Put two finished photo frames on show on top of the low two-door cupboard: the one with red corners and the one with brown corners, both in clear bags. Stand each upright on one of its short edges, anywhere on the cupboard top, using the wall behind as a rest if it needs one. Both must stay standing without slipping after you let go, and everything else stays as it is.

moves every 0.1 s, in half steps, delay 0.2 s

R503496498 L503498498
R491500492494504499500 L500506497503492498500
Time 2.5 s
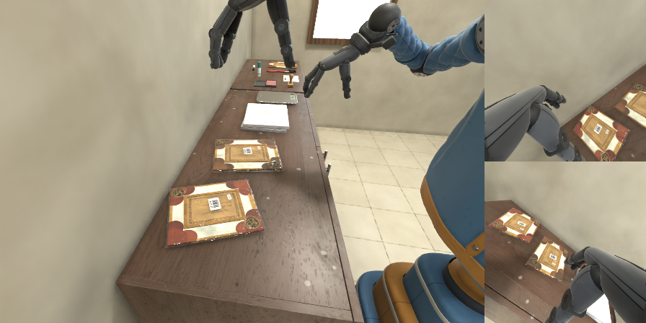C536 R565556423500600500401500515096t517487622i529606624m506607625r482607621e653539452 L504518356500600500599500485096t517513622i529394623m506393625r482393621e544479274

R474506479489510498500 L497518500509482496500
R461510472485514496500 L491530502514474495500
R454512469482516496500 L489534498517470492500
R454514469480516497500e453454521 L489534498517468492500
R459512473482516499500e451502502 L490530497515468494500
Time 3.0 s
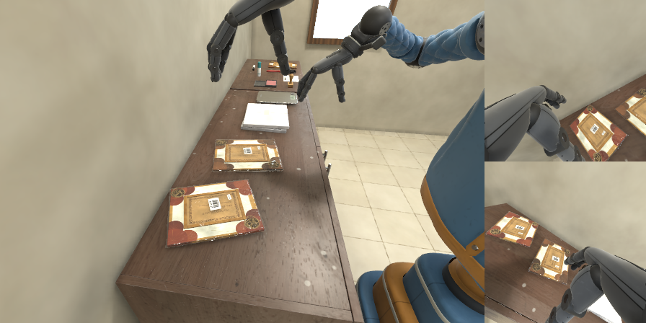C536 R556559417503599487403506525096t517487622i529606623m506607625r482607621e645529457 L502525357505599511600495506096t517513622i529394623m506393625r482393621e542483275

R461510475482516499500e449550486 L490530497514472492500
R458512471482514499500 L489530496514472492500
R450516467480516497500 L485538494517466492500
R435518461476522495500 L481548492520458490500
R425522457472524496500 L476556488523454487500
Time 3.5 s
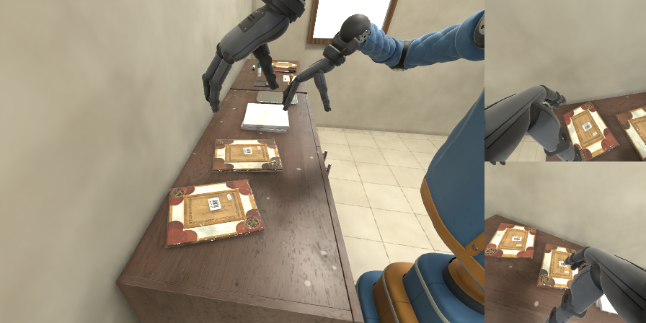C536 R544563410502596470408514537096t517487622i529606623m506607625r482607621e630539454 L499534357506596526594486531096t517513622i529394623m506393625r482393621e541490276

R423524458469526496500 L474558485526452488500
R424526460471526495500 L474558479524450489500
R424526460472526496500 L476558478523450487500
R425526461470526497500 L475560477524452489500
R425526464470526497500 L474562472524452489500
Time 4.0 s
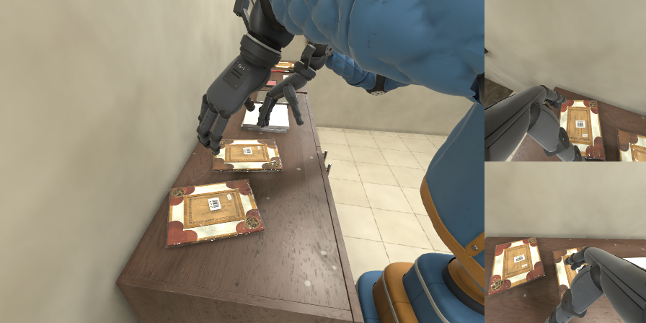C536 R522570398497584445420531551096t517487622i529606623m506607625r482607621e611554440 L491550354500587549568464564096t517513622i529394623m506393625r482393621e539502274

R423528465471526495500 L476564468525450486500
R423530465471526495500 L476564465525450486500
R425530467472526496500 L478566464524452489500
R427530470473526498500 L481564464523456490500
R432530473475524497500 L482562463520458490500
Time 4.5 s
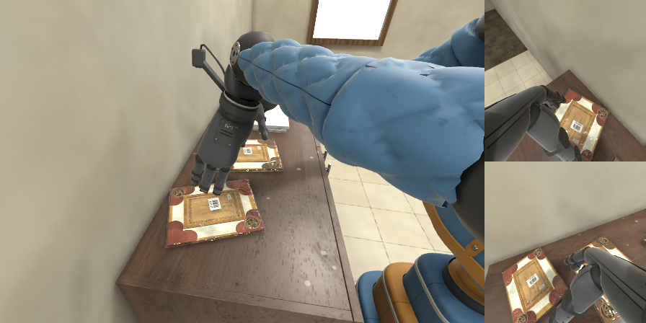C536 R500578388486565426435551557096t517487622i529606623m506607625r482607621e597561424 L483569347483575564528441576096t517513622i529394623m506393625r482393621e538515268

R438528474478522497500 L486560465518462491500
R442526476482520499500 L489558468517468492500
R446526478483516498500 L493554470514472492500
R453522481486514498500 L494548472511476494500
R462518483489512498500 L496538478509480496500
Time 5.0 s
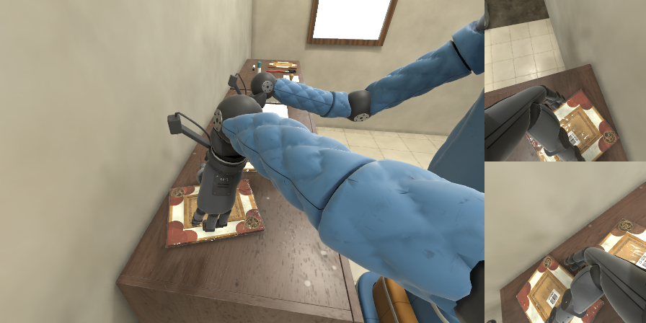C536 R482586380474549417448565555096t517487622i529606623m506607625r482607621e586561411 L478586338466566567497428569096t517513622i529394623m506393625r482393621e539526263

R476512491493508500500 L499524486508486497500
hold
R500498500 L500498497
R503498500500502500500 L502496499
hold
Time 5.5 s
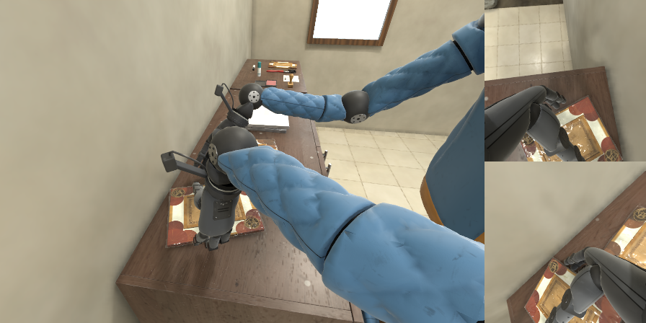C536 R475589378469545416451569554096t517487622i529606623m506607625r482607621e582560406 L477592335461563567488424564096t517513622i529394623m506393625r482393621e540530261

hold
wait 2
R504492499 L504494499
L506494498
hold
hold
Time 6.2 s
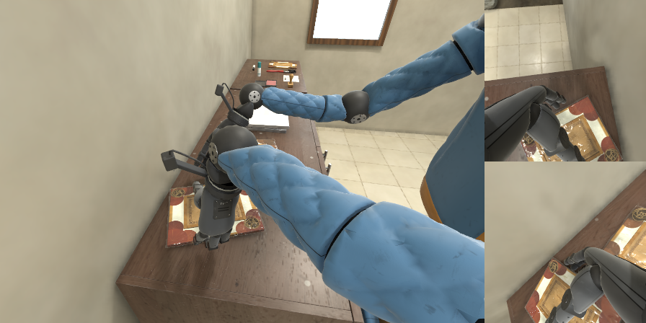C536 R476589378469544416452569554096t517487622i529606623m506607625r482607621e582560406 L477591335461563567488425565096t517513622i529394623m506393625r482393621e540530260

hold
R497510502 L497510502
R491522504 L494522505500498500500
R494524502500498500500 L497526502
R500520500 L501522502
R503518500 L503516498
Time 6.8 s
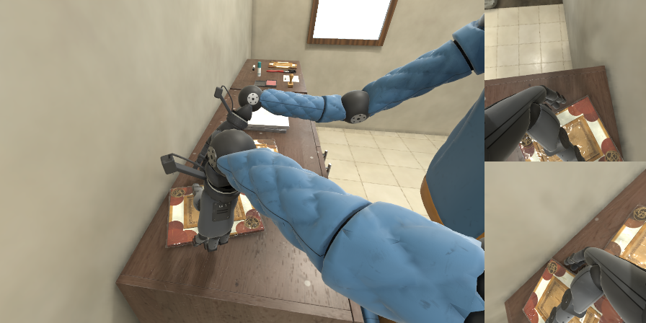C536 R474593379469544416452569554096t517487622i529606623m506607625r482607621e581559405 L476595336461563566487425565096t517513622i529394623m506393625r482393621e541532263

R504514499 L503512498
L502506499
R503502498
hold
hold
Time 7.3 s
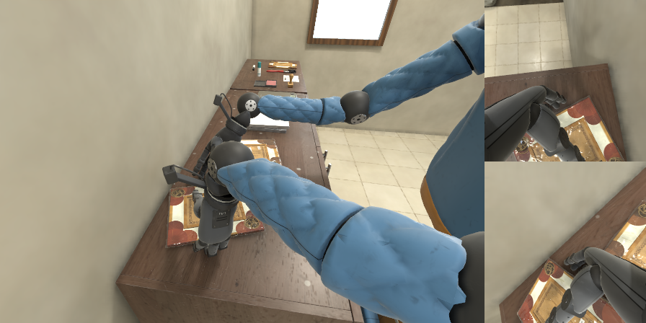C536 R474596379469545416451569554096t517487622i529606623m506607625r482606621e581559404 L476599335461564566487425565096t517513622i529394623m506393625r482394621e542533265

R504496489r500503499 L502498509r500498499
R507494482 L499494516r500497499
R507494480 L500494520
R507496477 L500494520
R506496478 L499496518r500499500
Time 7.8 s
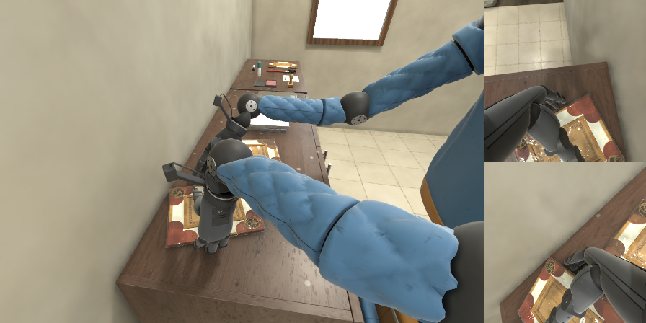C536 R474596377469545416452569554096t517487622i529606623m506607625r482607621e581560404 L475598338461564566487425565096t517513622i529394623m506393625r482393621e542533268

R507496482 L499496516
Rr500498501 L500498513r500502501
Rr500496502 Lm500503501r500504502
R503502490r501494503 Lm500504501
Rr501493503 Lr501506502
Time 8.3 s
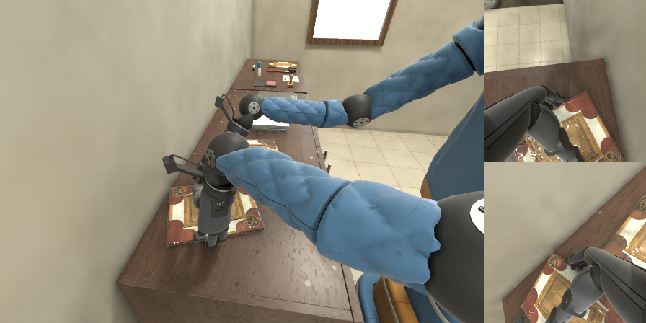C536 R475595374469546416451568555096t517487622i529606623m506607625r481612619e582561403 L475598340461565565487426566096t517513622i529394623m506390624r482389619e543532272

R504500489r501492503 L502498506m500505501
R517496477r501491503 L508496497505506504500r501507503
R533494465r501490503 L514490485505514504500m500505501r501507503
R547494452494502499500r501489504 L519490473506518501500m500505501r501508503
R555492446r501487504e537532499 L523492465506522501500m500506501
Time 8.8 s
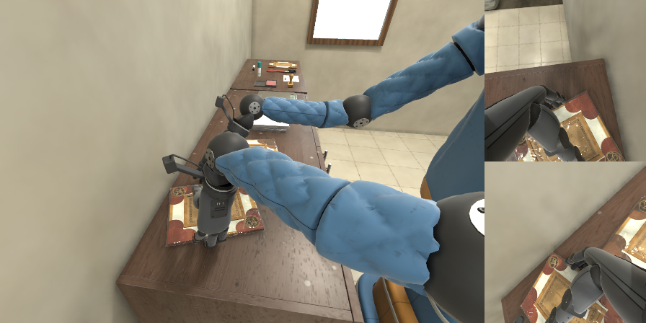C536 R478595372469546417452567556096t517487622i529606623m506607625r481613619e585564403 L476598338464565567491426567096t517513622i529394623m506391624r482389620e542532267

R559494443r501486504 L526492465506524501500
R557496442496500501500r501485504 L526494468506524501500r501509502
R552496446r501485504 L525496473504522499500m500505502r501510502
R546496448494500499500r501485504 L523496477504518499500r501510502
R538498454r501485504 L521498484504516499500r501510502
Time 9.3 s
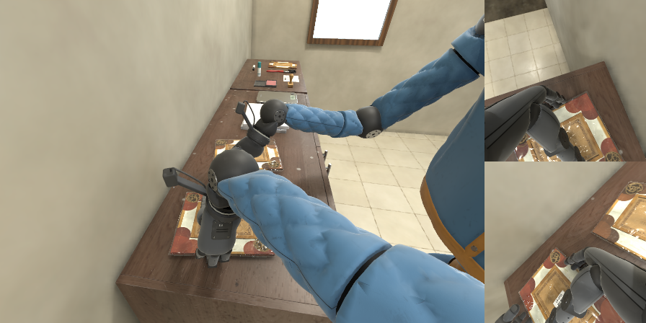C536 R491595361467547418453567557096t517487622i529606623m506607625r482610620e596573403 L481597328478565573504426567096t517513622i529394623m506393624r482391621e541532250

R530500460r501485504 L517502490504514499500m500504501r501510502
R518500471r501485504 L514500499
Rr501485503 Lr501511503
hold
Rr501486503 Lm500503500
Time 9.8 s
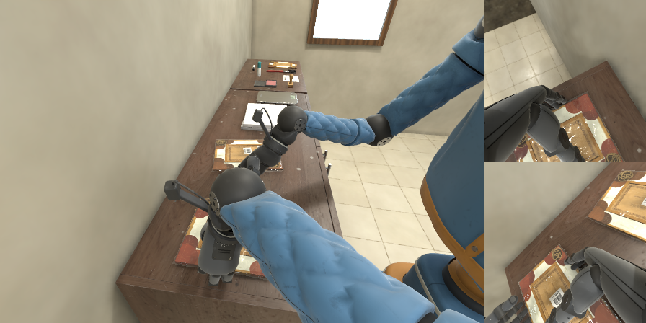C536 R499596354467547418454568558096t517487622i529606623m506607625r482608621e600576401 L484598322486565574511426567096t517513622i529394623m506394625r482392620e542533244

R502494489 L507496512
R503492498 L505496504
R503492508 L502496493r501512503
R504492515 L501492484r501511503
R504488519r501493502 L500488480m500499500
R503480518r500498501 L501480482m500497500r500504501
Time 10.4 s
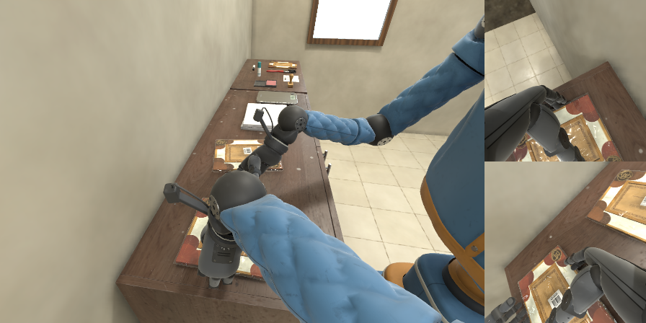C536 R500596356468546417453568556096t517487622i529606623m506606625r483598623e601576402 L484598320486564575511425566096t517513622i529394623m506396625r483399623e542533242

R504474515r499509498 L502474486503500500500r499494499
R497472510498504494500r499511497 L507470492506510508500r499491498
R491472504498510487500r499509497 L514470495510518517500r499492498
R486474501497514480500 L518470494514524522500
R483476500496516478500 L521472494517530525500
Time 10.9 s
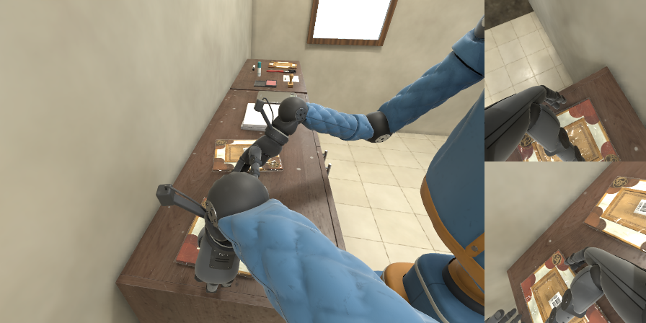C536 R499590359467545417457571556096t517487622i529606623m506607625r482604622e599574404 L485592317487561578518424562096t517513622i529394623m506394625r482396622e544531234

R483484500495516476500e456474488 L521478494519532528500
R484492502496516475500e456468498 L522486493517532530500
R485498504497514477500e457466503 L521492492516530528500
R485500504496514478500e462470499 L518496491517528525500
R488502504496514481500e467472500 L518498491514526522500
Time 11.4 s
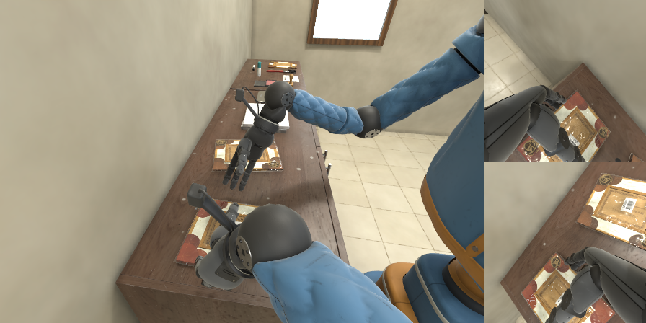C536 R494587360465549420482580557096t517487622i529606623m506607625r482607621e587567402 L490587316498546589552425540096t517513622i529394623m506393625r482394621e550533220

R490502503498512484500e470472503 L516500491512524519500
R491504504499510486500e472474503 L514502492510520517500
R492506506498508487500e477478500 L512506493511516514500
R495508504497506490500e482480499 L511508494508514511500
R497506502498506491500e484484499 L506506495506512511500
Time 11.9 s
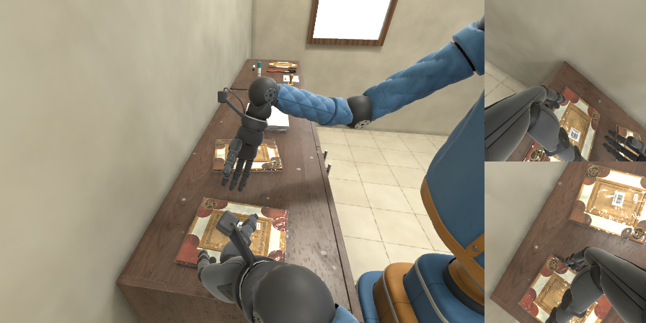C536 R490589361465553423503583556096t517487622i529606623m506607625r482607621e580560402 L495587314510535593572433517096t517513622i529394623m506393625r482394621e555535213

R500504503 L506504498
L503500500501502502500
R503496500500500500500
L504496502
hold
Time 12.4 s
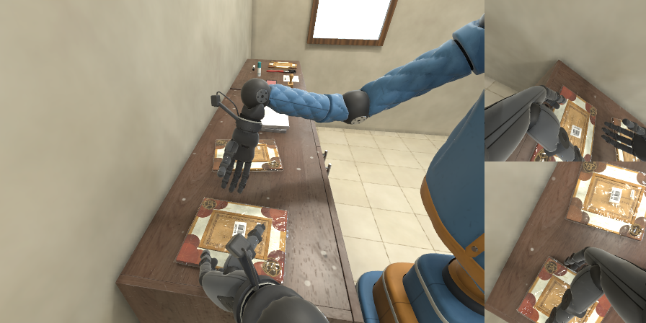C536 R489590362465554423509583555096t517487622i529606623m506607625r482607621e579559403 L495589313515532593577437509096t517513622i529394623m506393625r482394621e556536213

R504500499500502500500 L503500500
R514512502500508500500 L502510503500506500500
R524522505500512500500 L504520505500512500500
R519524506 L502524503
R510520503 L503522500500504500500
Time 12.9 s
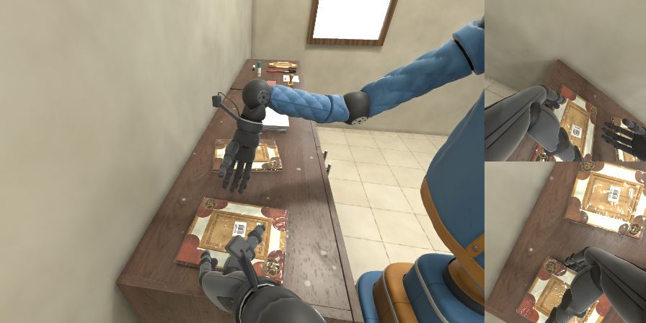C536 R492593362462554425512583554096t517487622i529606623m506607625r482607621e582561403 L496591313519532593577437506096t517513622i529394623m506393625r482394621e556538214

R502516499 L504516502
R500510497 L502508506
R501504492 L503504510
R500500487 L506500515
R498498481 L508496517
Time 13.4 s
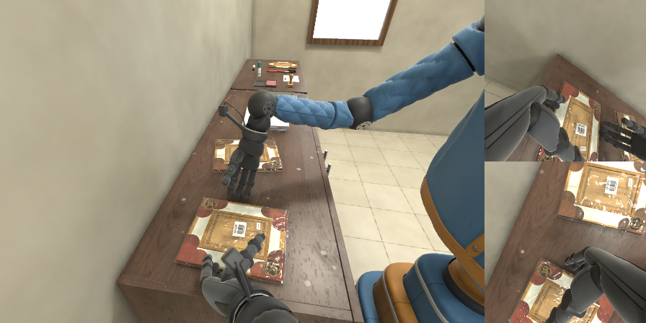C536 R492598361461554426512583554096t517487622i529606623m506607625r482607621e583563402 L496596314521532592577437504096t517513622i529394623m506393625r482394621e556541217

R497496480 L507496520
R497496482 L507496520
R498496484r500499501 L507496520
hold
R500498487m500497501r500496502
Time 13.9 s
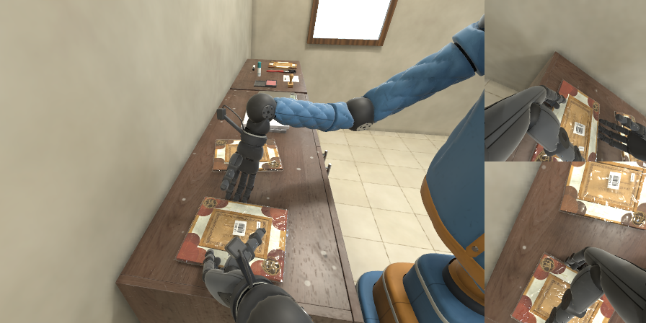C536 R491598358461555426513582555096t517487622i529606623m506609624r482610620e581562400 L496596317520533592578437506096t517513622i529394623m506393625r482391620e554540218

Rm500495501r501494502 L508498514r500503501
Rr501493503 Lr500504501
R502496489m500494502 L510494513
R502478489494500505500m500494502r501492503 L510478513506502501500
R502460489493500508500 L510460510505502504500r501505502
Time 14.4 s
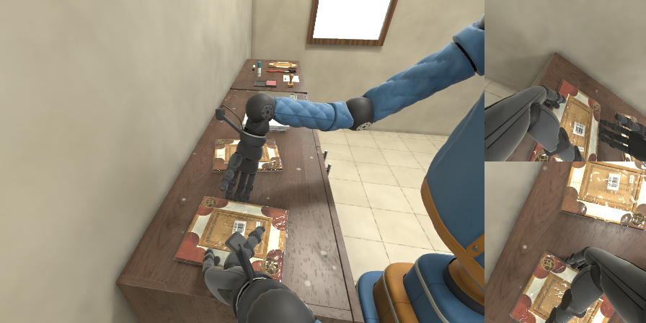C536 R491597358462556427513582556096t517487622i529606623m506610624r482610620e581562399 L496596318520534592578437507096t517513622i529394623m506393625r482390620e554540219

R505452486491500514500m500493501r501491502 L512454506504504512500r501508503
R505454484488498524500m500494501r501491502e519512516 L514460502504506519500r501510504
R502458483486496531500m500494501 L513468500504508525500r501512504
R500458483483494533500 L508470501503508528500r501513504
R497460482484492535500 L504472502505508529500r501514504
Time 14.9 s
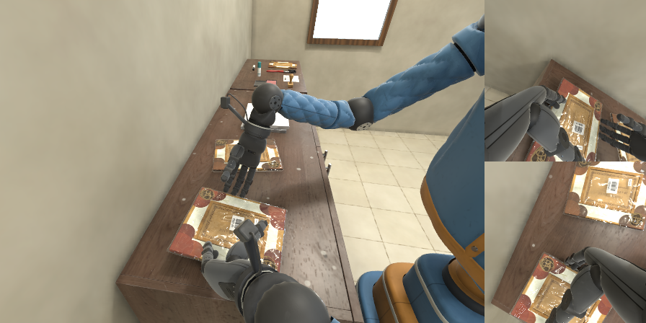C536 R491588356456548424501585553096t517487622i529606623m506607624r482608621e585564403 L497588316517537591584446506096t517513622i529394623m506393625r481387619e556537213

R495460484485492536500r501493502 L504474502503508530500r501514504
R494462485484490535500 L501474504503508530500r501515504
R491464484484490535500m500494502 L498474507503508530500r501514504
R486466485485490536500r501493502 L493478508503506530500r501514504
R485468484485490536500 L492482509503506530500
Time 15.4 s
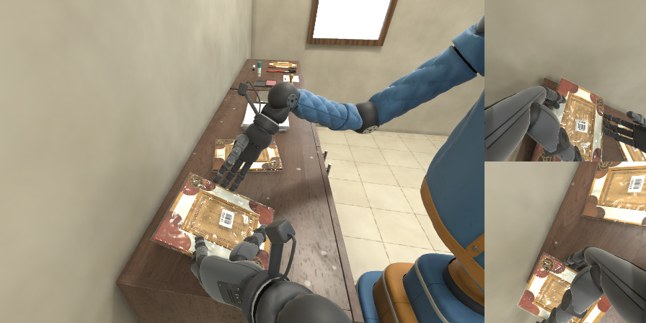C536 R489578355450526417471585544096t517487622i529606623m506608624r482607621e592569406 L494582312509543590596472504096t517513622i529394623m506393625r482391620e560540210

R484470485487488535500 L488482511504508532500r501513503
R481472484489488536500 L484482515505508534500
R476476485491490537500 L478484517504508535500
R474478485491490537500m500493501r501492502 L476488518504506535500
R472480486492490536500 L473490521507506535500
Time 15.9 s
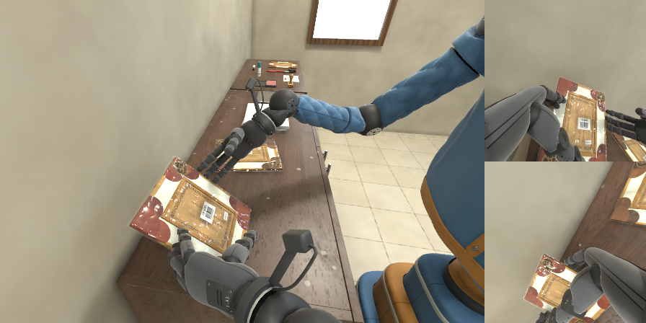C536 R483570355453504412438570536096t517487622i529606623m506608625r482607621e595570407 L486579310495546589600505503096t517513622i529394623m506393625r482393621e564547211

R472482486494490535500 L468494521507508535500
R470484487495492534500 L467496523507508535500
R470488487496494531500 L469498526507506532500e479512548
R473492488497494525500 L471498525506506528500r501511503e469498546
R474492485497494522500m500496501 L471498525507506525500
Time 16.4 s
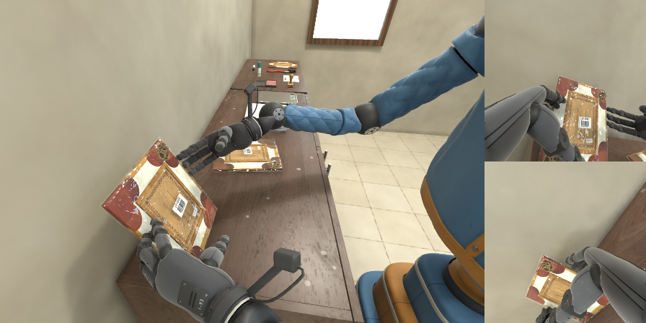C536 R475567356458492410419549533096t517487622i529606623m506606625r482607621e591568406 L475579311482541589594533503096t517513622i529394623m506393625r482393621e565556221

R472494486496496518500 L471502525504508519500
R475496487496494515500r501493502 L473502523504508515500e453472548
R479498486497494510500m500497501 L478500524502508513500e458472544
R485496484495494506500 L486498521e467478540
R494494482495494504500m500498501 L497496520501508504500r501510502e477484530
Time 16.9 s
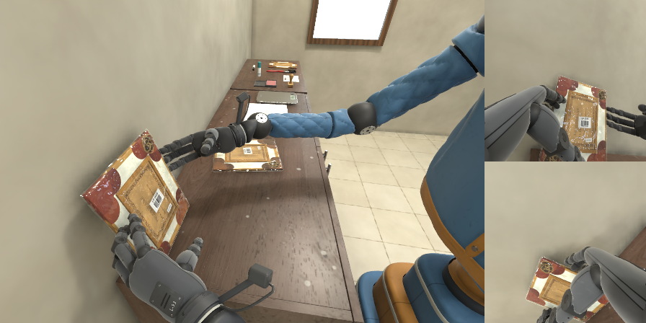C536 R465567357460486409412534534096t517487622i529606623m506605625r482607621e584565398 L464581313475534591586550505096t517513622i529394623m506393625r482394622e557554231

Rr501493502 Le484488519
Lr501509502
Rr501493502 L510492520
R506494481m500498501 L507494520
R498496481496494501500 L498498521r501508502
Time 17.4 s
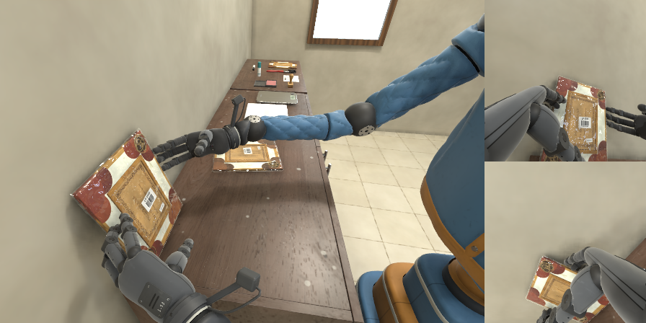C536 R464568357460486410412532534096t517487622i529606623m506606625r482607621e583565396 L462581313474534591586551505096t517513622i529394623m506393625r482394621e556553233

R490500483496496501500 L490502520501510502500
R490504483496496501500m500497500 L490504520501512502500
R497508482 L496506518r501507502
R503506480496494501500 L504506519
R506504481m500498501 L508508517498508501500e484486535
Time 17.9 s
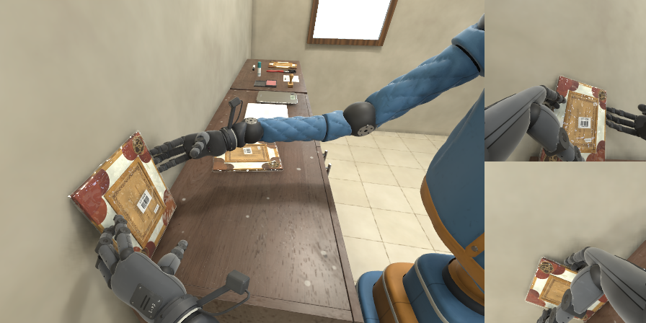C536 R461570358458486410412532536096t517487622i529606623m506606625r482607621e580563393 L458583313476533591586551504096t517513622i529394623m506393625r482394621e552551239

R506502481r501492502
hold
Rm500499501
hold
R505498484
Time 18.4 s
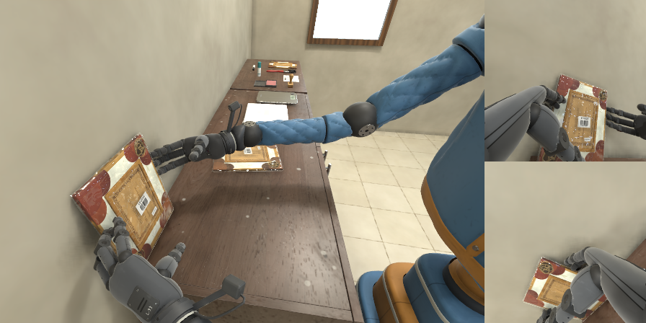C536 R461571358458485411412531536096t517487622i529606623m506606625r482607621e580563391 L458584313476533591585553503096t517513622i529394623m506393625r482392621e551549242

R506498491 L507498510m500499499
R504496499 L504496502
R505496506m500501500 L501496494r501510503
R507494512m500501499r500495501 L500498487
R509494518r500498501 L503498480m500497500r501506501
R514496522r500504499 L505496476m500497500r500500499
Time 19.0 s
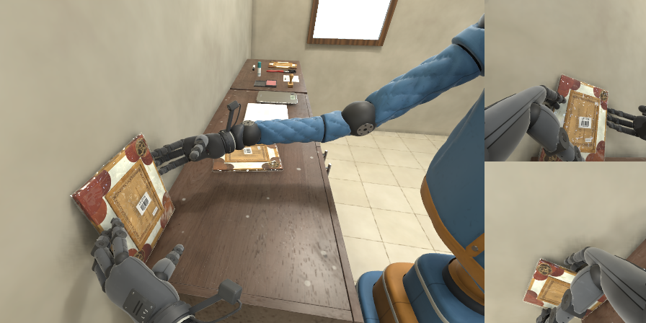C536 R461571360460484410411532533096t517487622i529606623m506606625r483600623e579562392 L457585311478533592585552501096t517513622i529394623m506394624r483401624e550548242

R525496516m500501500r499506499 L517496480m500497500r499493498
R536494508 L532494483m500499500r499492498
R548492504r500503499e544528535 L547492482m500501500
R557488502499500498500 L554488479500500497500
R563482500498500494500 L560482480500500493500
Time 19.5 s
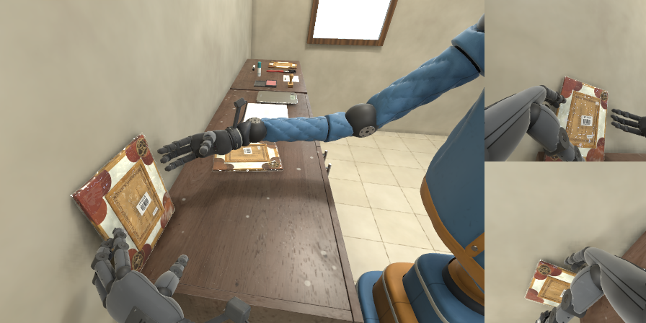C536 R468571363460484410411533533096t517487622i529606623m506607625r482606622e587567399 L463584306479533592585552501096t517513622i529394623m506392624r482394621e554549231

R563476497498500491500 L564474482498500491500
R558476497497498490500 L562472486499502488500
R552474496496498488500 L556474488499502488500
R545476496496500488500 L547476489497502490500
R538482497497500490500 L540478490498502491500
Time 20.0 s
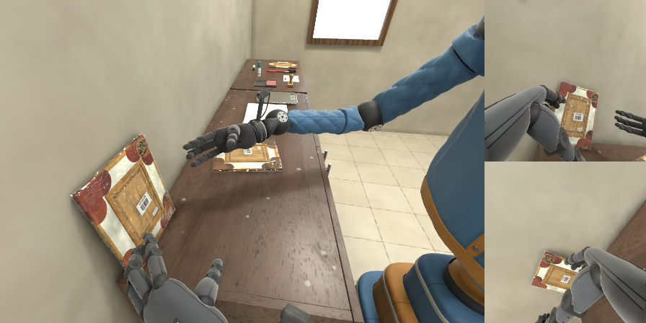C536 R485565362459487410415542533096t517487622i529606623m506607625r482607621e600569415 L480578301482537591590543500096t517513622i529394623m506393624r482394621e565549212

R522488499 L524486495501500494500
L510494500
hold
hold
R504496499
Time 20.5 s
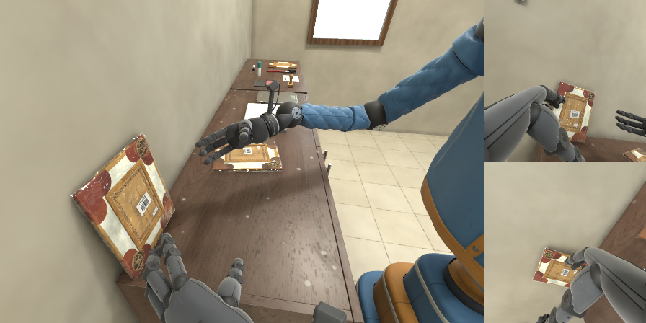C536 R488564362458487410417545532096t517487622i529606623m506607625r482607621e604571416 L484576300484538591592540500096t517513622i529394623m506393624r482394621e569549207

hold
R503502500e496506495 L503504500
R500518500e498528481 L501518502e497520502
R502534499499500498500e499552473 L501534502e496536501
R503542500e501562472 L503542500e496546498
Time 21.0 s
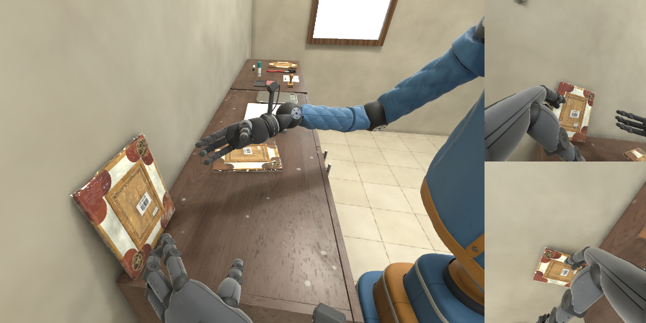C536 R488567362459487410417545532096t517487622i529606623m506607625r482607621e604573414 L484579300484538591592540500096t517513622i529394623m506393624r482394621e569551207

R501536502500500500500e499560473 L503536500500500500500e498548497
R503524500e496548475 L503524500e499538498
Re497528480 Le497518500
hold
hold
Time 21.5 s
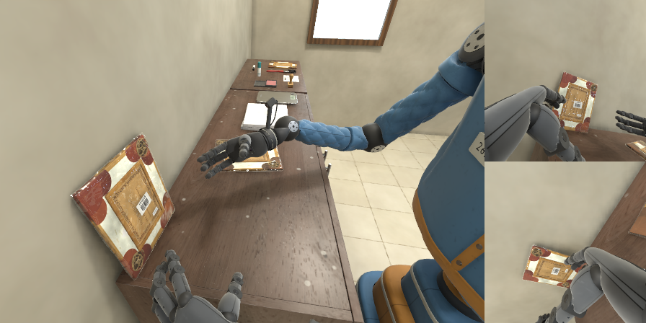C536 R488574362458487410417546532096t517487622i529606623m506607625r482607621e604587408 L484587300484538591592539500096t517513622i529394623m506393624r482394621e569562206

hold
hold
hold
hold
Le489486498
Le482476496
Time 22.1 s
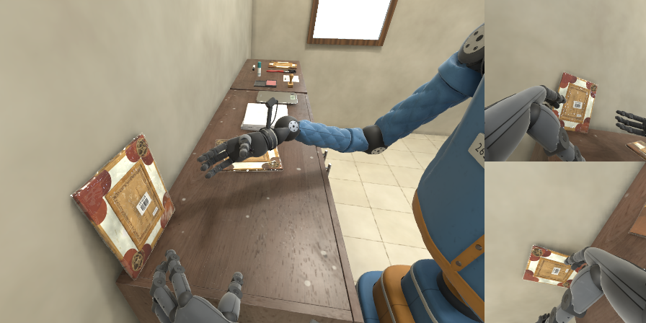C536 R488574362458487410417546532096t517487622i529606623m506607625r482607621e604587407 L484587300484538591592540500096t517513622i529394623m506393624r482394621e569561207

Le480474497
Le480472497
Le479470498
Le477470500
Le477468503
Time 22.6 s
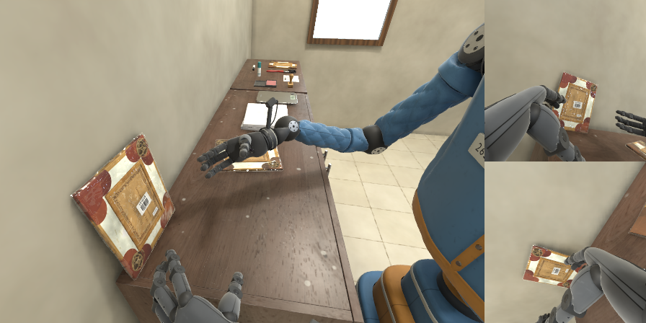C536 R488574362458487410417546532096t517487622i529606623m506607625r482607621e604587407 L484587300484538591592540500096t517513622i529394623m506393624r482394621e565554205

Le475466504
Le478472504
hold
hold
hold
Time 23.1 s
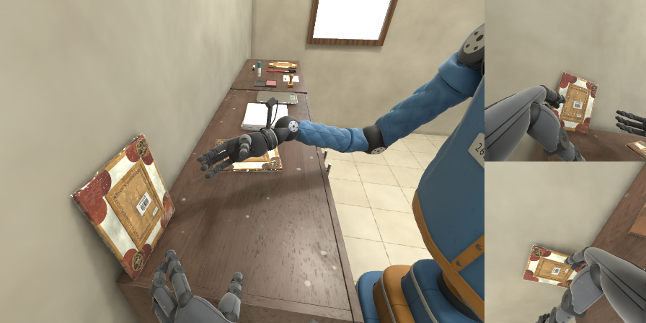C536 R488574362458487410417546532096t517487622i529606623m506607625r482607621e604588407 L484587300484538591592540500096t517513622i529394623m506393624r482394621e560547205

hold
hold
R503500520506500495500 L509498526501500494500
R505502544513502490500 L515498554502502486500
R506504561516502488500 L521496577506502481500e481516534
R506506571518502484500 L523496590507502477500e467504545
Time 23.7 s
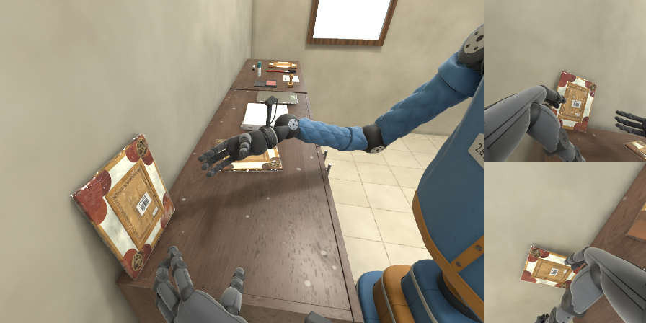C536 R488575366457493410419547535096t517487622i529606623m506607625r482607621e605586411 L486587305487538592594535499096t517513622i529394623m506393624r482394621e559549207

R504506582521504482500 L524498602505502474500e445478559
R505510586523504480500 L525498609507502472500e430454576
R506512591523504480500 L525500609507502472500e427442593
R506512591523504480500 L522502609505502471500e437446603
R506514591523504480500 L522502609505502471500e454466605
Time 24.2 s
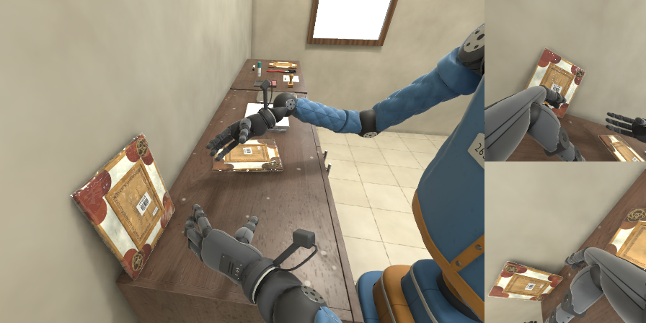C536 R490580391455521413430553549096t517487622i529606623m506607625r482607621e605578425 L493587336499533594600508499096t517513622i529394623m506393624r482394621e545542225

R505514589523504480500 L522502609507502472500
R505514589523502480500 L523502610505502474500
R505516586523502480500 L522502609505502474500
R507516582521504482500 L520502600506502475500
R505514576520504483500 L519504591506502478500
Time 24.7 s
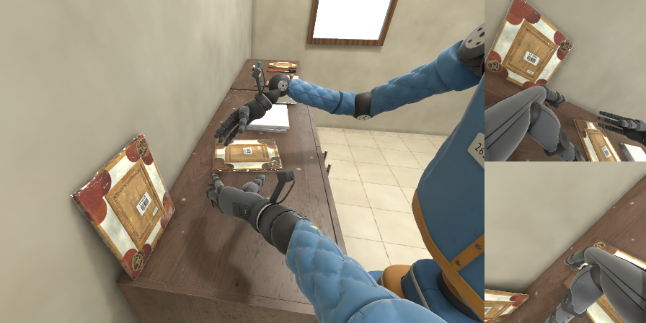C536 R491585414459544420441554560096t517487622i529606623m506607625r482607621e603568435 L498589364508527596599484496096t517513622i529394623m506393624r482394621e537537253

R503512568516502485500 L516504581504500482500
R506512561514502489500 L516504574504500485500
R507510552511502492500 L515502564503500488500
R505508546510502493500 L513502553502500489500e517516555
R503506538508502494500 L510502543501500492500e518520544
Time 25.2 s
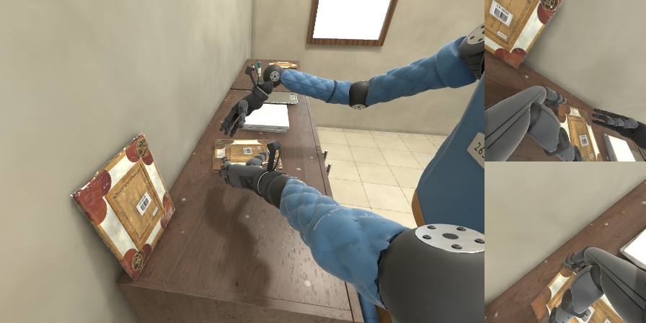C536 R492590434464560429449552569096t517487622i529606623m506607625r482607621e600561439 L503590387514521597594467494096t517513622i529394623m506393624r482394621e539540273

R505504529506502495500 L508502534502500493500e517520535
R504500515 L507498520e511512522
R502498503502500499500
hold
hold
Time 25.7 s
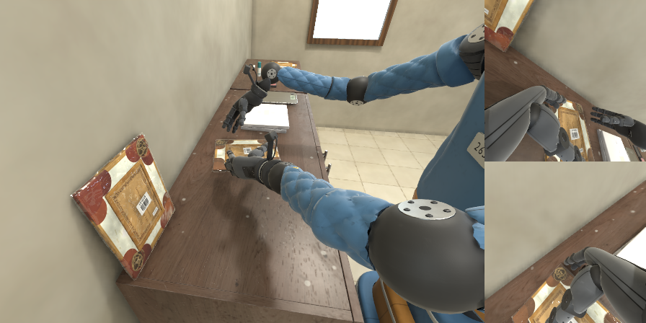C536 R492592441466564432452550572096t517487622i529606623m506607625r482607621e598559440 L504591395515519597592462493096t517513622i529394623m506393624r482394621e542543280

hold
hold
R502496496 L500496497
R501496494 L499496496
hold
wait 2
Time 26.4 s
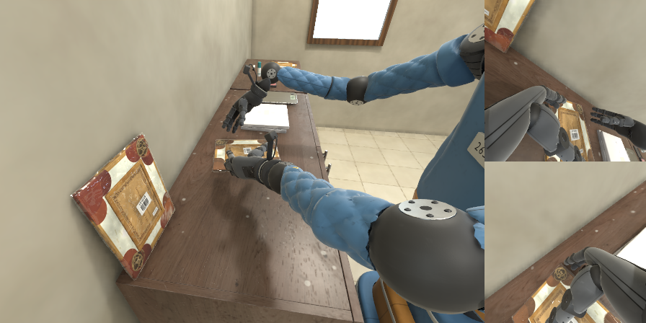C536 R492592440466565432452550572096t517487622i529606623m506607625r482607621e598559439 L504591395515519597592462493096t517513622i529394623m506393624r482394621e542543280

R506510501500502500500 L502510499500502500500
R507522502500504500500 L501524502500504500500
R506526501 L504526502
R504520499 L503520498
R505514496 L502514499
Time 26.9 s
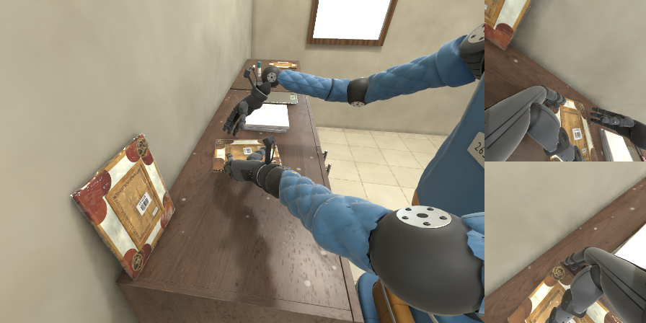C536 R493596441465565432453551572096t517487622i529606623m506607625r482607621e599561439 L504596396517519597592462492096t517513622i529394623m506393624r482394621e544547281

R502508493 L501510502
R502502489 L503502508
R501502482 L503498510
R502502476 L502496516
R503502475 L503496518
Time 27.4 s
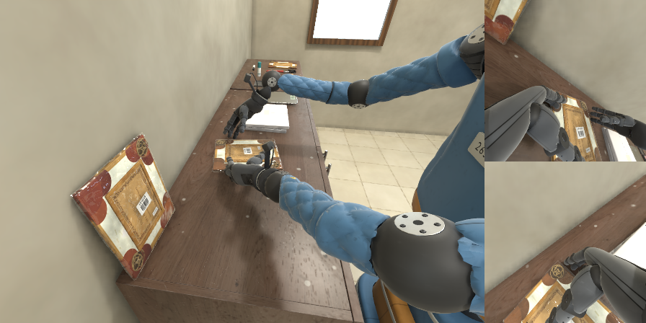C536 R493599439464565433453550573096t517487622i529606623m506607625r482607621e600562438 L504598398516519597592462492096t517513622i529394623m506393624r482393621e547550284

R503502478 L502496516
R503502478 L505496516r500499500
Rr500495502 L506496515
R501504484r501491503
Rr501488504
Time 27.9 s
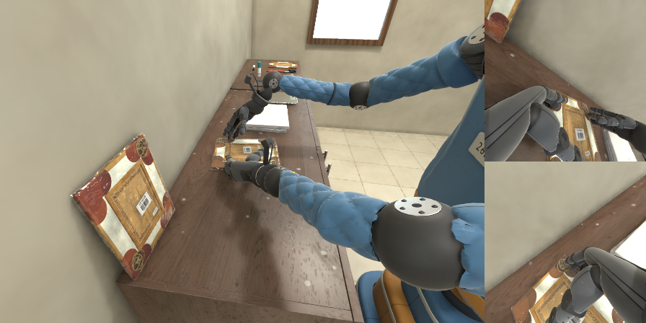C536 R493598436464566434453548574096t517487622i529606623m506607625r481615618e600563438 L503599400514521597593463494096t517513622i529394623m506393624r482394621e548549289

Rr501487505
R499502486r501486505 L512492509
R501486484r502484505 L512476509r500498500
R501466482491500502500r502483505 L509460506507504500500
R499452476486504508500r502482505 L508452494512496503500
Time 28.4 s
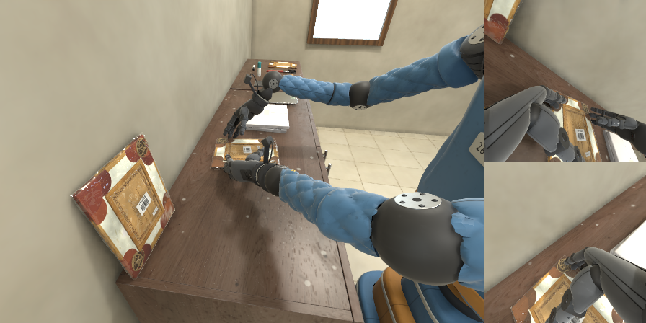C536 R493597436464566434454549574096t517487622i529606623m506607625r481614619e600563438 L502597400514521597593463495096t517513622i529394623m506393624r481388619e547547289

R500452467480510513500r502481505 L507454482516490508500r501507503
R499456463476512518500r502481505 L502456476520486510500r501508503
R495456461473512521500r502481505 L497458472523484507500r501510504
R494456459473512521500 L491458472525482506500r501511504e511548469
R494456459473512523500r502482504 L489456473526482508500r501513504
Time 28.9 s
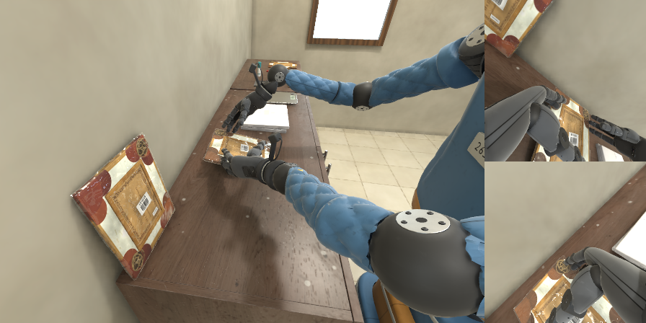C536 R492586432450551430454553571096t517487622i529606623m506606625r482609620e605565439 L500588394499511599595469505096t517513622i529394623m506393624r481386619e544549279

R494458459473512523500 L488456474526484508500r501513504
R493458460474510525500 L485456476525484506500r501514504
R491458462473508528500m500503499r502482504e509526478 L482454479525484503500r501514504
R489460463475506529500m500504499 L480452480525486503500r501515504
R488460464477506530500m500505499 L477454483524488502500r501515504
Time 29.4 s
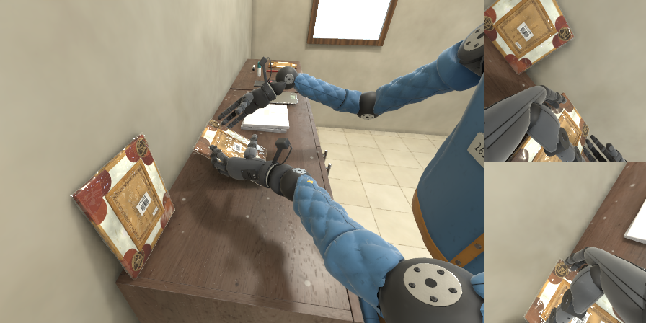C536 R490574425434524429450556566096t517487622i529606623m506605625r482608621e610571435 L493578384478493597594472519096t517513622i529394623m506393624r482389620e546556273

R483460465479504531500r502482504 L474452485522492503500r501515504
R480460467481502532500r502482504 L470452490521494504500r501515504
R478464471484500532500m500501500 L469452496519496506500
R477466477489498531500m500498500 L474454505515500506500r501515504
R474470479492496529500r501485503 L474458509512502506500
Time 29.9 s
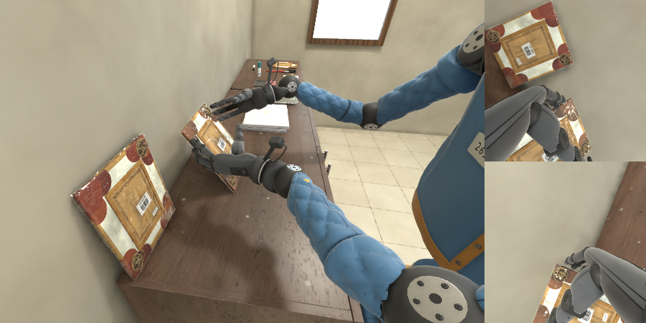C536 R484563421427493432437546562096t517487622i529606623m506609624r482604622e609578428 L481566377465477591592473528096t517513622i529394623m506393624r482392620e547557272

R468478481494496525500r501486502 L471466515509504506500r501515504
R464484485497496520500r501487502 L469472519508506507500
R462490486497496512500r501488502 L472480519r501515504
R462496486495496506500r501489502 L474488519
R468498484494496505500r501490502 L480492517506508501500
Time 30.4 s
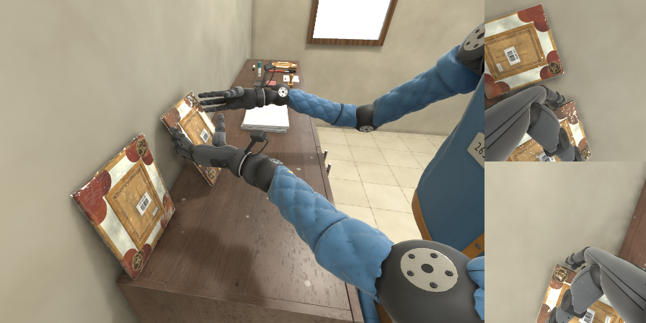C536 R475559422429481432430534563096t517487622i529606623m506607624r482604622e603577425 L470561378465472589593477529096t517513622i529394623m506393624r482394621e546553279

R477496483495494504500 L489492516
R488496481r501490503
L511488514
Rr501490503
Lr501511502
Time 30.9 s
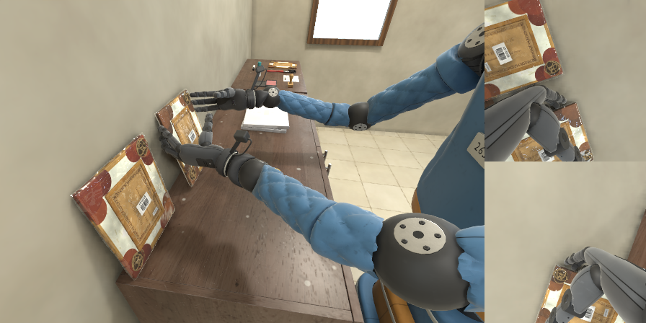C536 R471560422430480432429533563096t517487622i529606623m506607624r482607621e598575423 L465562379466472590593477528096t517513622i529394623m506393624r482395622e548551284

hold
L514490512r501510502
R491498482r501487503 L510492513506504501500
R485500484496490501500 L505496514r501509502
R488504484 L506500515503504500500r501508502
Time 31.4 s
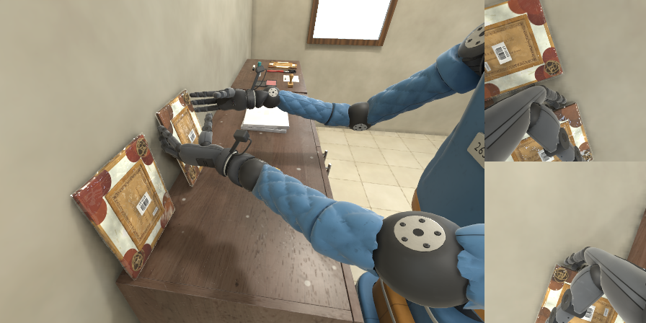C536 R470560423430480432430533563096t517487622i529606623m506607624r482608621e597575423 L465562379465471589593477529096t517513622i529394623m506393624r482395622e548551286

R494506482 L511502514
R497508480 L514502512r501508502
R500506480 L516500511
R500506480 L514498512
Rr501490502 Lr501508503
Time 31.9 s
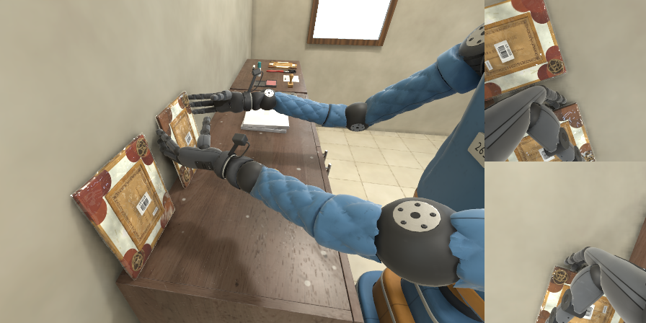C536 R469562423431479431428532562096t517487622i529606623m506607624r482605622e594575421 L464565380464472589593478531096t517513622i529394623m506393624r482394621e550551290

hold
Rr501491502
R498504481 L516494511
R499502488r501492502 L512492503r501507502
R499502496 L508492497
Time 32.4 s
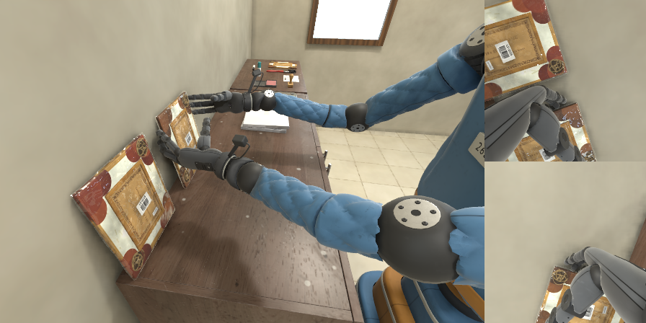C536 R469562423431479431428532562096t517487622i529606623m506607624r482605621e594575421 L464565379464472589593478531096t517513622i529394623m506393624r482394622e550551290

R500500503r501494502 L506492491
R502498509r500496501 L505492484504504499500r501505501
R505496514r500499500 L506492478
R510494517r500503499 L508494474r500500499
R525494513r499507498 L523494475r499495498
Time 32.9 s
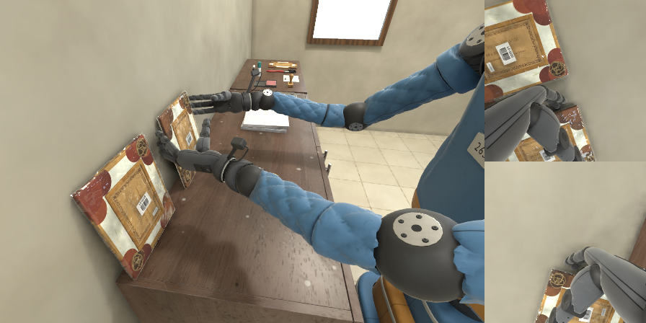C536 R468563426433478430427534559096t517487622i529605624m506607624r483599623e593574421 L464564377466470589593477528096t517513622i529394623m506393624r483400623e548552285

R544492509r499507498e539508525 L542492476r499494498
R564484505499500498500 L559484475502500499500r500495499
R577478502499500496500 L572478476500500497500
R583468500498500491500 L582466476500502493500
R587456499499498488500 L585456473499502488500e487492437
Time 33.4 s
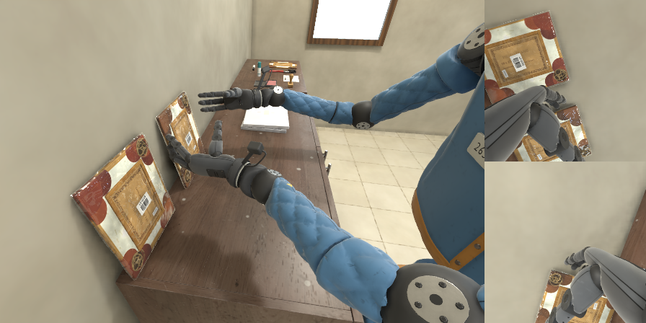C536 R482561429432479430428535559096t517487622i529606623m506607624r482606621e607575430 L476562370465471589593475528096t517513622i529394623m506393624r482393621e546557268

R589452498499498486500 L585452473499500486500
R586454498498498487500 L583452477499500486500
R577456499499498488500 L577454479499502488500e485468471
R568460501499500488500 L568460481500502490500e482460479
R560466500497500490500 L557466482500500490500e483462488
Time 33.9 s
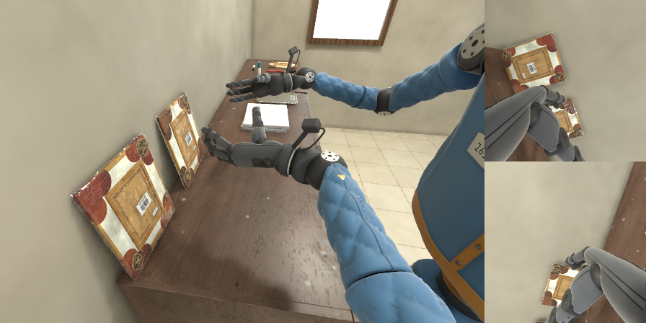C536 R504550429430487430433545558096t517487622i529606623m506607624r482607621e629568443 L498551364462477590589464528096t517513622i529394623m506393624r482393621e542553254

R550472500498498491500 L546472485498500491500e485464494
R530480500 L526480491e490476497
Le497492500
L502498499
hold
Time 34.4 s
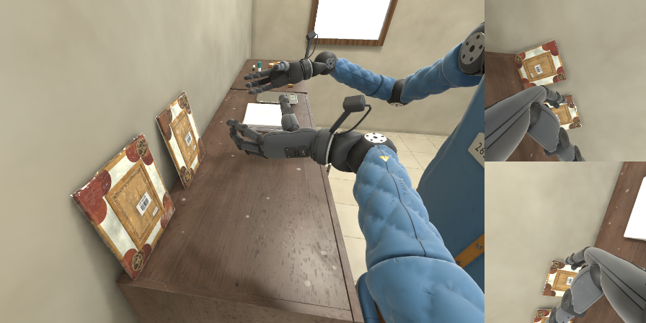C536 R515545429430490430435550558096t517487622i529606623m506607624r482607621e638563447 L508546361461481590586459529096t517513622i529394623m506393624r482393621e540546252

hold
hold
hold
hold
hold
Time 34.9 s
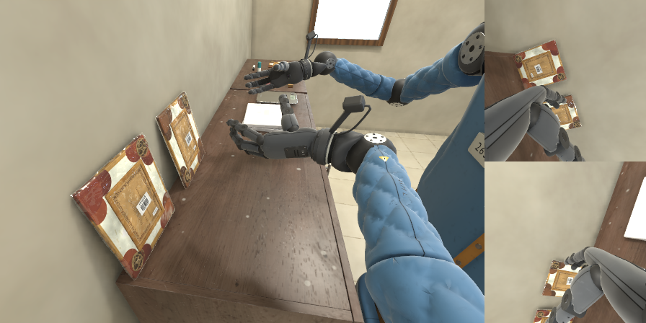C536 R515545430430490430435550558096t517487622i529606623m506607624r482607621e638563447 L508546361461480590587459529096t517513622i529394623m506393624r482393621e540546252

hold
hold
hold
hold
hold
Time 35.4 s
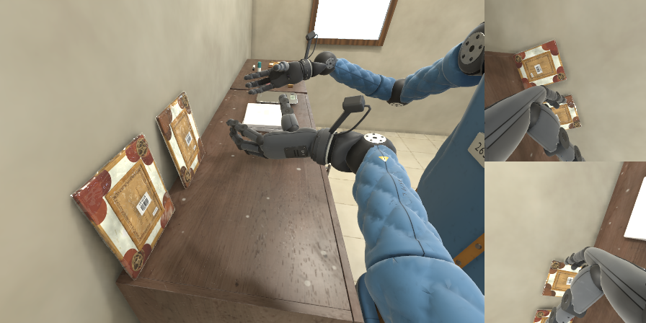C536 R515545430430490430435550558096t517487622i529606623m506607624r482607621e638563447 L508546361461480590587459528096t517513622i529394623m506393624r482393621e540546252

done
